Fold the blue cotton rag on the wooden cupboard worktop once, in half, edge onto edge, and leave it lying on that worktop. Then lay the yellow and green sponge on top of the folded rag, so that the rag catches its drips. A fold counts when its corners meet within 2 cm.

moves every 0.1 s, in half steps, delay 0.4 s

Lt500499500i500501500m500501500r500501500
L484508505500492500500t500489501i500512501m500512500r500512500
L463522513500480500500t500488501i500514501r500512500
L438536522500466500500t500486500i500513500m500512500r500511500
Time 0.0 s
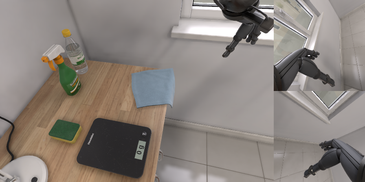C551 R675583276500600499586501550080t513490603i518589604m503590605r489590602e630493203 L565567345500600500414500448081t513510603i518411604m503411605r489410602e526477274

L422546530502456499500t500488500i500511500m500512500r500512500
L411552532502450499500t500487500i500512500m500512500r500512500
L408556535500448500500t500494500i500505500m500511500r500512500
L408562535500448500500t500495500i500505500m500505500r500505500
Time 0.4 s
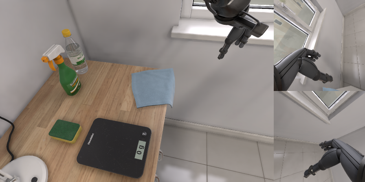C551 R675584276500600499586501550080t513490603i518589604m503590605r489590602e630493203 L560570347500600500420500440065t513500605i518424605m503421605r489421602e526478275

L409564534500450500500t500497500m500504500r500503500
L411566532500450500500t499500500i500501500m500501500
L414566533503450501500t501489498i500507499m500505499
L416566532503452501500t500499500i500501500m500501500r500501500
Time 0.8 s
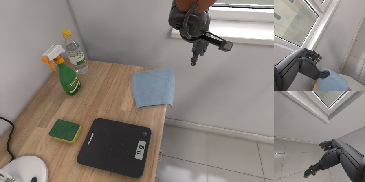C551 R675583276500600499586501550080t513490603i518589604m503590605r489590602e630493203 L540582354500600501448501415040t513488604i518434605m503435605r490435602e526480281

L419564530503456501500t501488498i500507499m500504499
L429556527500460500500t500503500i500497500m500498500
L443548523500466500500t500503500
L464530514503478501500t499506501
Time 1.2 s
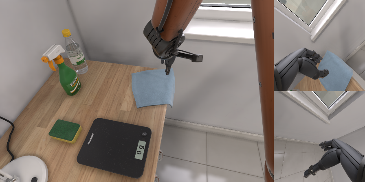C551 R675583276500600499586501550080t513490603i518589604m503590605r489590602e630493203 L521597361500600501483501401030t513482604i518440605m503439605r490436602e527487293

L486510507
L498500501
L500498500500500500500
hold
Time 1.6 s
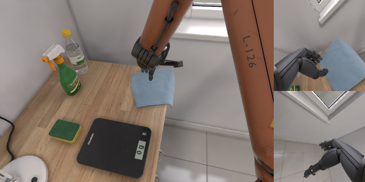C551 R675583276500600499586501550080t513490603i518589604m503590605r489590602e630493203 L506609366500600501511501401032t513482604i518438605m503438605r490437602e528498305

L500500500
L500512507
L499534520
L497554531500498500500
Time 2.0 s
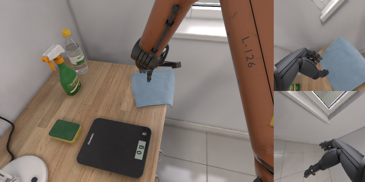C551 R675583276500600499586501550080t513490603i518589604m503590605r489590602e630493203 L505609366500600502513502401034t512484604i518437605m503437605r490437602e529499307

L497566538
L496568534500498500500e500566540
L498562523
R499498498 L499550510
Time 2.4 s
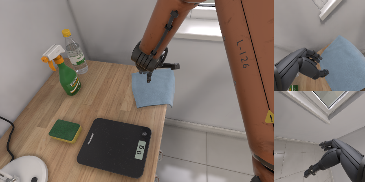C551 R675583276500600500586501550080t513490603i518589604m503590605r489590602e630493203 L505614369500600502513502401034t512484604i518437605m503437605r490437602e529503310

L499538503
L500522500
hold
hold
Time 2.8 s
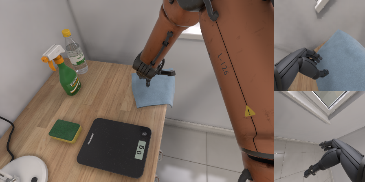C551 R675583276500600499586501550080t513490603i518589604m503590605r489590602e630493203 L504628376500600501514501401034t512484604i518437605m503437605r490437602e530516319

Lm500500501
Li500500501
L491506504500508500500
L473506510500522500500t501500500
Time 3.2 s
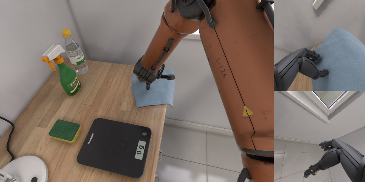C551 R675583276500600500586501550080t513490603i518589604m503590605r489590602e630493203 L504632376500600502514502401034t512484604i518437605m503437605r490437602e531521321

L461506516500532500500
L456506517500534500500e435524495
L459504515499532498500
L463504513500530500500t498499501m500498501
L474488508500522500500m500498500
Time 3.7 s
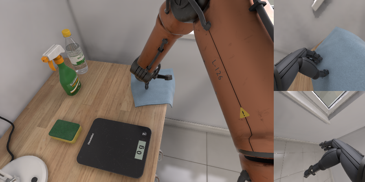C551 R675583276499600500586501550080t513490603i518589604m503590605r489590602e630493203 L503632377500600502509502400034t513484604i518438606m503438605r490437602e527522321

L486460497i500500499
L499448469t499500500
L507458431502500499500m500501500
L509474408504500499500
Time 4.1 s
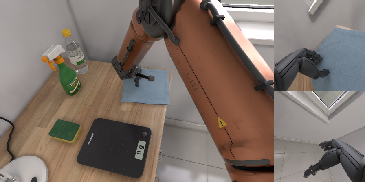C551 R675583276500600500586501550080t513490603i518589604m503590605r489590602e630493203 L494632381500600502482502402034t514484604i518438606m504438605r490437602e516527320

L508484404
L508490413502500499500
L507492428
L505496453
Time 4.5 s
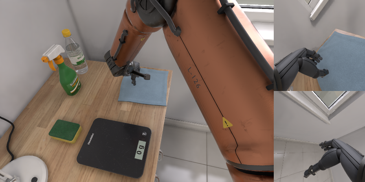C551 R675583276500600499586501551080t513490603i518589604m503590605r489590602e630493203 L493623373501600502479502402034t512483605i518438605m504436605r490437602e515517316

L501498480500500500500
hold
hold
L503502501
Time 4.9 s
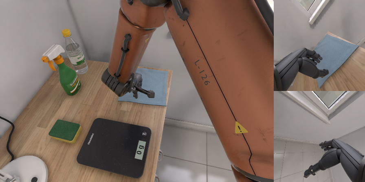C551 R675583276500600499586501550080t513490603i518589604m503590605r489590602e630493203 L495621355501600505479505402034t512484605i518438605m504437605r490437602e515509310

L510518501500496500500
L516534502500492500500
L513542501
L506542501500498500500
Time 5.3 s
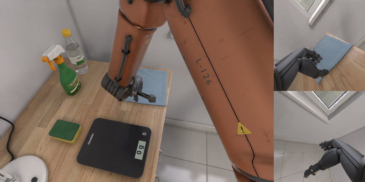C551 R675583276500600499586501550080t513490603i518589604m503590605r489590602e630493203 L495621352501600505479505402034t512484605i518438605m504437605r490437602e515508309

L502536499
L502526499
L500512500
hold
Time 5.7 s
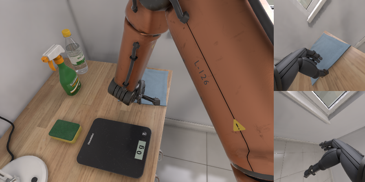C551 R675583276500600499586501550080t513490603i518589604m503590605r489590602e630493203 L498627353501600505482505402034t512484605i518438605m504437605r490437602e515512313

Li500500501
hold
Lt500494500i500504501m500505500r500505500
Li500506500
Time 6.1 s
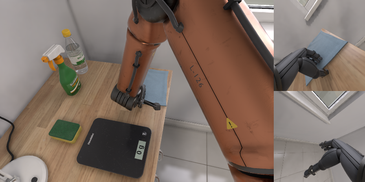C551 R675583276500600500586501550080t513490603i518589604m503590605r489590602e630493203 L498632353501600505483505402034t512484605i518438605m504438605r490437602e515517315

Lt500493500i500507500m500505500r500505500
Lt500493499i500508499m500505500r500505500
Lt500493499i500507499m500505500r500505500
Li500507500m500505500r500505500
Lt500496500i500505500m500505500r500505500
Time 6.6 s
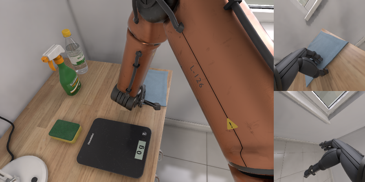C551 R675583276500600499586501550080t513490603i518589604m503590605r489590602e630493203 L498632353501600505483505402027t512481605i518442606m504442605r490441602e515517315

L499506496t500496500i500506500m500505500r500505500
Lt500496500i500507499m500505500r500506500
Lt500496500i500507500m500505500r500506500
Lt500496500i500506499m500504500r500506500
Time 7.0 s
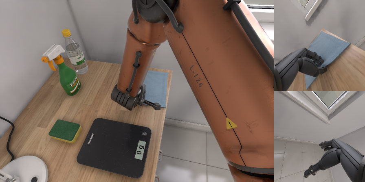C551 R675583276500600499586501550080t513490603i518589604m503590605r489590602e630493203 L498632353501600506483506402014t513475604i518449606m504447605r490447602e515517315

Lt500495500i500506499m500504500r500506500
Lt500494499i500502499m500505500r500506500
Lt500493499r500505499
Lt500497499m500505500
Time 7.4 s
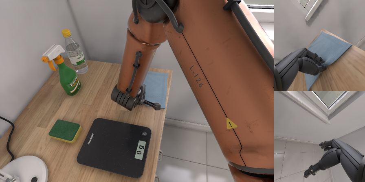C551 R675583276500600499586501550080t513490603i518589604m503590605r489590602e630493203 L498632353501600506483506402004t513471605i518455606m504453605r489454603e515517316

Lt500494499i500505499m500501500
Lt501488496i499508497m500502498r500501500
Lt502482494i499510496m500503498
L499504498497500499500t502481493i498511495m500504498
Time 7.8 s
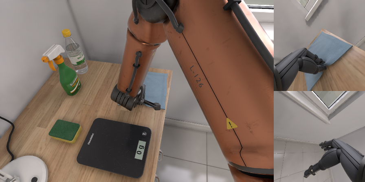C551 R675583276500600499586501550080t513490603i518589604m503590605r489590602e630493203 L498632353501600506483506402001t512471606i518457606m504458606r489461602e515517315

L502488503484500501500
L505472511472500504500
L506466520468500507500i501512495
L505470526468500507500
L505478533468500507500
L504484538471500507500
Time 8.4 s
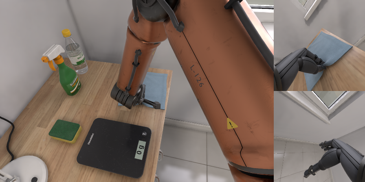C551 R675583276500600499586501550080t513490603i518589604m503590605r489590602e630493203 L498631353501600500483501402000t511469605i515457606m503458605r489462602e516516315

L508490541473500506500
L511494546474500505500
L511500553488498503500
L512506562504498499500
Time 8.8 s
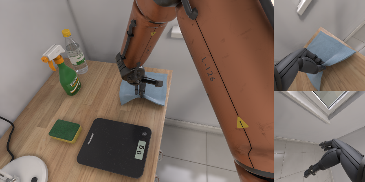C551 R675583276500600499586501550080t513490603i518589604m503590605r489590602e630493203 L499625358497597477483477404000t511470605i516457605m503458605r489462602e520511313

L512510562513500498500
L513512559515500497500
L510508541512500497500
hold
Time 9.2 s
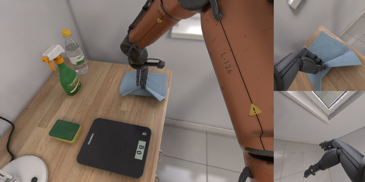C551 R675583276500600499586501550080t513490603i518589604m503590605r489590602e630493203 L501623368493592462484461409000t511470605i516457605m503458605r489462602e531519320

L498498501
hold
hold
L500500500
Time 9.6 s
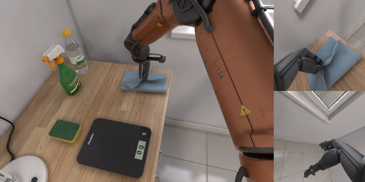C551 R675583276500600499586501550080t513490603i518589604m503590605r489590602e630493203 L503626381495595470483470406000t511470605i516457605m503458605r489462602e531525323

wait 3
L499504517507500500500
L500510536515500497500
L499512539517500496500
L500512533513500498500
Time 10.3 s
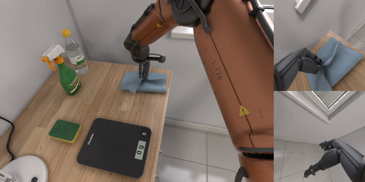C551 R675583276500600499586501550080t513490603i518589604m503590605r489590602e630493203 L503626381495596471483471406000t511470605i516457605m503458605r489462602e530525323

L500506519509500499500
hold
hold
hold
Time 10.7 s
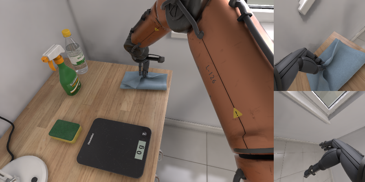C551 R675583276500600499586501550080t513490603i518589604m503590605r489590602e630493203 L503628387496598479483479404000t511470605i516457605m503458605r489462602e527528323

hold
hold
hold
hold
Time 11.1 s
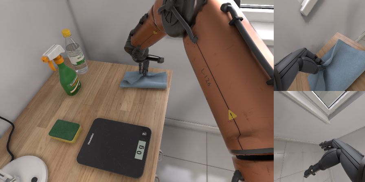C551 R675583276500600499586501550080t513490603i518589604m503590605r489590602e630493203 L503629390497599483483483403000t511469605i516457606m503458605r489462602e526530323

hold
hold
hold
hold
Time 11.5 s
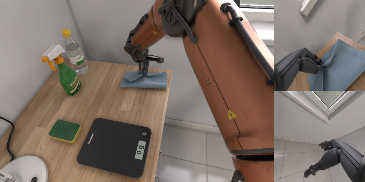C551 R675583276500600499586501550080t513490603i518589604m503590605r489590602e630493203 L503629390497599483483483403000t511469605i516457606m503458605r489462602e526530323

hold
hold
hold
hold
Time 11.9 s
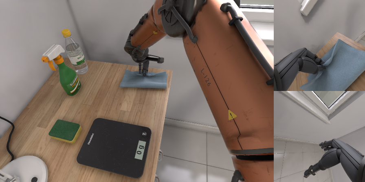C551 R675583276500600499586501550080t513490603i518589604m503590605r489590602e630493203 L503629390497599483483483403000t511470605i516457606m503458605r489462602e526530323

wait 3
L501498504t503487496i501508497m500499500r499496501
L503498508t501507502i502487503m500482504r497478504
L503498508t501530501i502464502m500468503r499460502
L501490509t501538499i501461500m500461499r499459499
L500466507i500472497r502476497
L497442502i500486497m500485497r502487497
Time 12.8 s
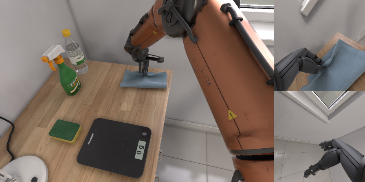C551 R675583276500600499586501550080t513490603i518589604m503590605r489590602e630493203 L503628390497598483483483403000t512470605i517457606m503456605r489459603e526530323

L476442478
L451454451501502502500
L434472433502502503500
L428486428505502504500e457456468
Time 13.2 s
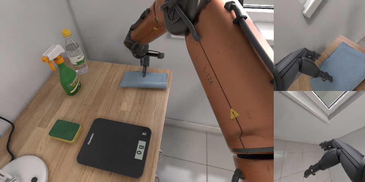C551 R675583276500600499586501550080t513490603i518589604m503590605r489590602e630493203 L503624392497599483483483403075t513504605i518418607m503417606r488417603e527529323

L426492424505504504500
L428494423502504503500
L426494424502502503500
L426494424505502504500
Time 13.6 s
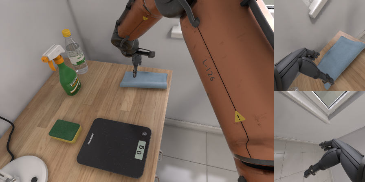C551 R675583276500600499586501550080t513490603i518589604m503590605r489590602e630493203 L494615383495599484482484403081t513507604i518414605m503413605r489413602e522518318

L426492424505504504500
L426494424502504503500
L426494424502502503500
L428494423503502505500
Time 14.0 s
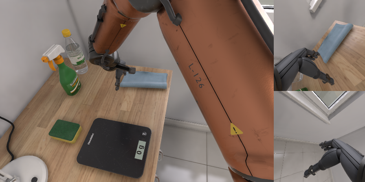C551 R675583276500600499586501550080t513490603i518589604m503590605r489590602e630493203 L477614364491599488480487403081t513508604i518414605m503413605r489413602e512511311

L426494424505502504500
L429494425505502504500
L426494424503504505500
L426496424502504503500
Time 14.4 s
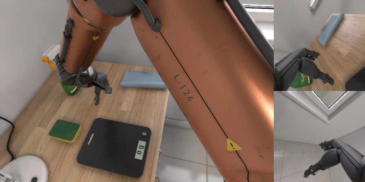C551 R675583276500600499586501550080t513490603i518589604m503590605r489590602e630493203 L461613347488599491479489403081t513508604i518414605m503413605r489413602e504508304

L427496426502502503500
L430494427505502504500
L437494434
L450496447502502503500
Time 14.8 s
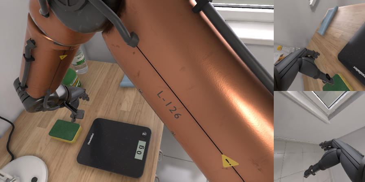C551 R675583276500600499586501550080t513490603i518589604m503590605r489590602e630493203 L445611330484599494476491403081t513508604i518414605m503413605r489413602e496509299

L473498470
L492498491
hold
hold
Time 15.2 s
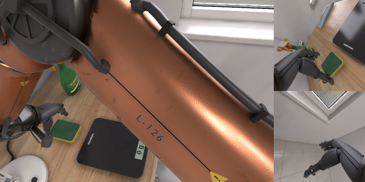C551 R675583276500600499586501550080t513490603i518589604m503590605r489590602e630493203 L431610315482598497475493403081t513508604i518414605m503413605r489413602e487513294

L504516514
L509532528500502500500
L513546537
L513554537500502500500
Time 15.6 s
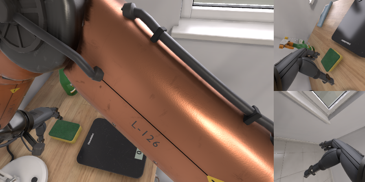C551 R675583276500600499586501550080t513490603i518589604m503590605r489590602e630493203 L428610312481598498475493404081t513508604i518414605m503413605r489413602e485514292

L510556527
L506554513
L501544504
L500532500
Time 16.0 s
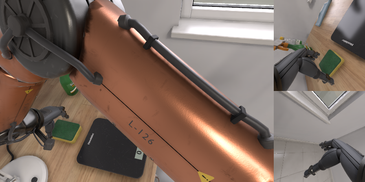C551 R675583276500600499586501550080t513490603i518589604m503590605r489590602e630493203 L430618319481598498474493404081t513508604i518414605m503413605r489413602e484518294

L501518497
hold
hold
hold
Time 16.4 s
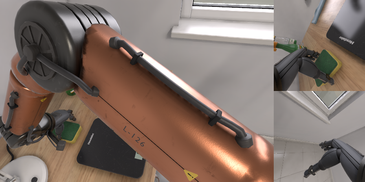C551 R675583276500600499586501550080t513490603i518589604m503590605r489590602e630493203 L431629322481598498473493404081t513508604i518414605m503413605r489413602e482526297

Lt500487500i500510500m501512500r500511500
hold
Lt500489500i500510499m500512500r500511500
Lt500497500i500503500m500505500r500504500
Li500501500m500501500r500505500
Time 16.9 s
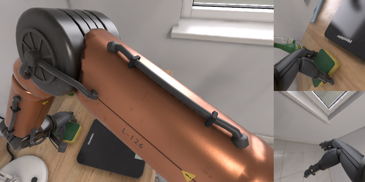C551 R675583276500600499586501550080t513490603i518589604m503590605r489590602e630493203 L431630321481598498473493404080t513507604i518414605m503414605r489414602e481528297

Lt500493500i500502500m500501500r500505500
Lt500488500i500505500m500502500
Lt500485499i500507500m500503499
L500484500
L500454500t500488499i500507500m500504500r501504500
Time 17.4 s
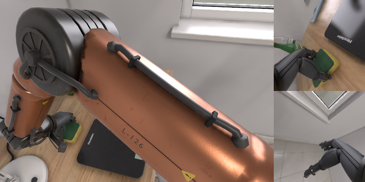C551 R675583276500600499586501550080t513490603i518589604m503590605r489590602e630493203 L431630321481598498473493404060t513497605i518425605m503425605r489426602e481528297

L512436511t500492499i500505500m500504500r501506500
L537438531t500495500
L558456548500498500500i500503500r500505499e551452519
L574478561t499497500
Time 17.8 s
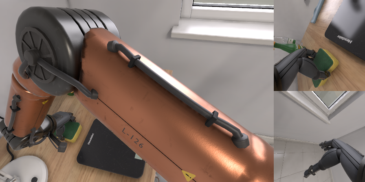C551 R675583276500600499586501550080t513490603i518589604m503590605r489590602e630493203 L431629321481598498473493404050t513490604i518428605m503427605r489428603e482527297

L580494567499496498500t499497500i500502500
L581498569t499497500r500503500
L581498569500498500500t499497500i500501500
L583496567500496500500m500501500
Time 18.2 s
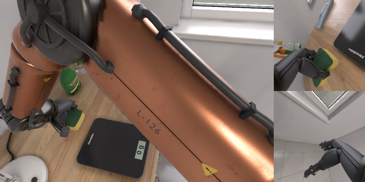C551 R675583276500600499586501550080t513490603i518589604m503590605r489590602e630493203 L438617328481598498474493404047t514489605i518430605m503429605r490432603e490516298

L583496567
L583496567500498500500t499496500
L583498567500496500500
L581498569
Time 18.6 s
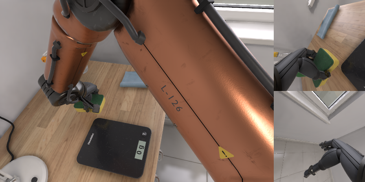C551 R675583276500600499586501550080t513490603i518589604m503590605r489590602e630493203 L453616341482598497476493403049t513491605i518429605m503430605r489432602e500510303

L581496569500498500500
L582496566500496500500
L580500567
L578506564501498502500
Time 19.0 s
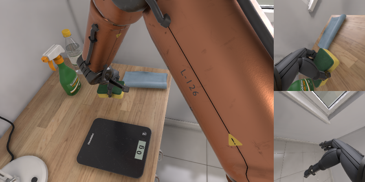C551 R675583276500600499586501550080t513490603i518589604m503590605r489590602e630493203 L474615358482598497479493403051t513493605i518429605m503430605r489433602e509507306

L568516556
L553526544
L533526528t500496500e504526517
L513512513e497512507
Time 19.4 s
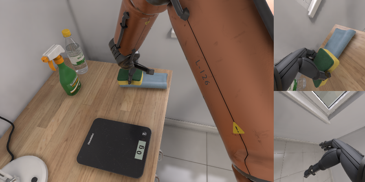C551 R675583276500600499586501550080t513490603i518589604m503590605r489590602e630493203 L491615374482598496481493402051t513493605i518429605m503430605r489433602e517508311

hold
hold
Lt499494500
L500508500i500502500
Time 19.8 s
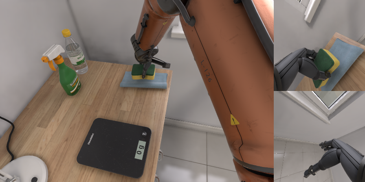C551 R675583276500600499586501550080t513490603i518589604m503590605r489590602e630493203 L503620384481598496482493402051t513493605i518429605m503430605r489433602e521514315

L499524503
L501532504
L499528503
L500518500
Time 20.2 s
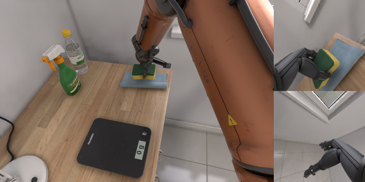C551 R675583276500600499586501550080t513490603i518589604m503590605r489590602e630493203 L503620384481598496482493402051t513493605i518429605m503430605r489433602e521514316

L500508500t499495500
hold
hold
Li500501500
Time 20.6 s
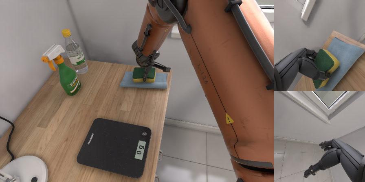C551 R675583276500600499586501550080t513490603i518589604m503590605r489590602e630493203 L503626385481598496481493402051t513493605i518429605m503430605r489433602e522519318

Lt499499500i500498500m500498500r500498500
Lt499506500i500493500m500492500r500490500
Lt499510500i500490500m500489500r500486500
Lt500509500i500491500m500490500r500488499
Lm500495500
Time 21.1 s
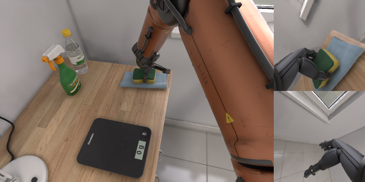C551 R675583276500600499586501550080t513490603i518589604m503590605r489590602e630493203 L503627385481598497482493402051t513493605i518429605m503430605r489432602e522520319

L499494498i500499500
L499472498
L499448498
L497428485r500501501
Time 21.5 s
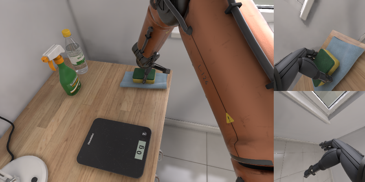C551 R675583276500600499586501550080t513490603i518589604m503590605r489590602e630493203 L503627385481598497482493402071t512502605i518419606m503419605r489419602e522520319

L493420468
L492424455
L490436444
L489448447
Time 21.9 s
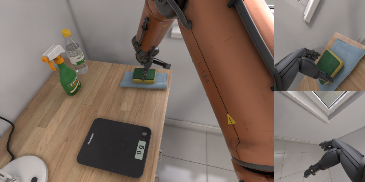C551 R675583276500600499586501550080t513490603i518589604m503590605r489590602e630493203 L503620384481598497482493402075t513505605i518418606m503417605r489416602e521515316

L491460458
L496478476
hold
L500500500
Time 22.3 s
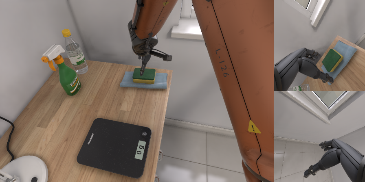C551 R675583276500600499586501550080t513490603i518589604m503590605r489590602e630493203 L501604374481598497482493402075t513505605i518418606m503417605r489417603e521501306

hold
hold
hold
hold
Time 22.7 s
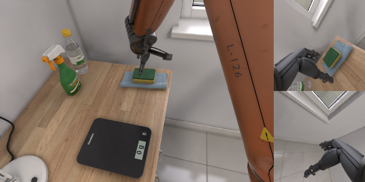C551 R675583276500600499586501550080t513490603i518589604m503590605r489590602e630493203 L501600370481598497482493402075t513505605i518418606m503417605r489417603e521495301

hold
hold
hold
hold
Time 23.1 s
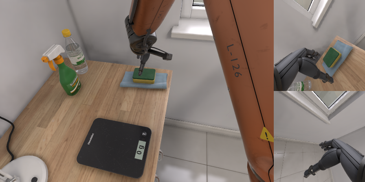C551 R675583276500600499586501550080t513490603i518589604m503590605r489590602e630493203 L501600370481598497482493402075t513505605i518418606m503417605r489417603e521495301

hold
hold
hold
hold
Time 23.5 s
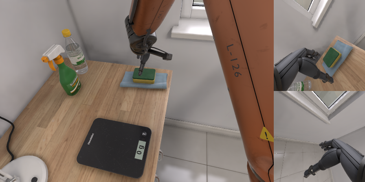C551 R675583276500600499586501550080t513490603i518589604m503590605r489590602e630493203 L501600370481598497482493402075t513505605i518418606m503417605r489417603e521495301

done
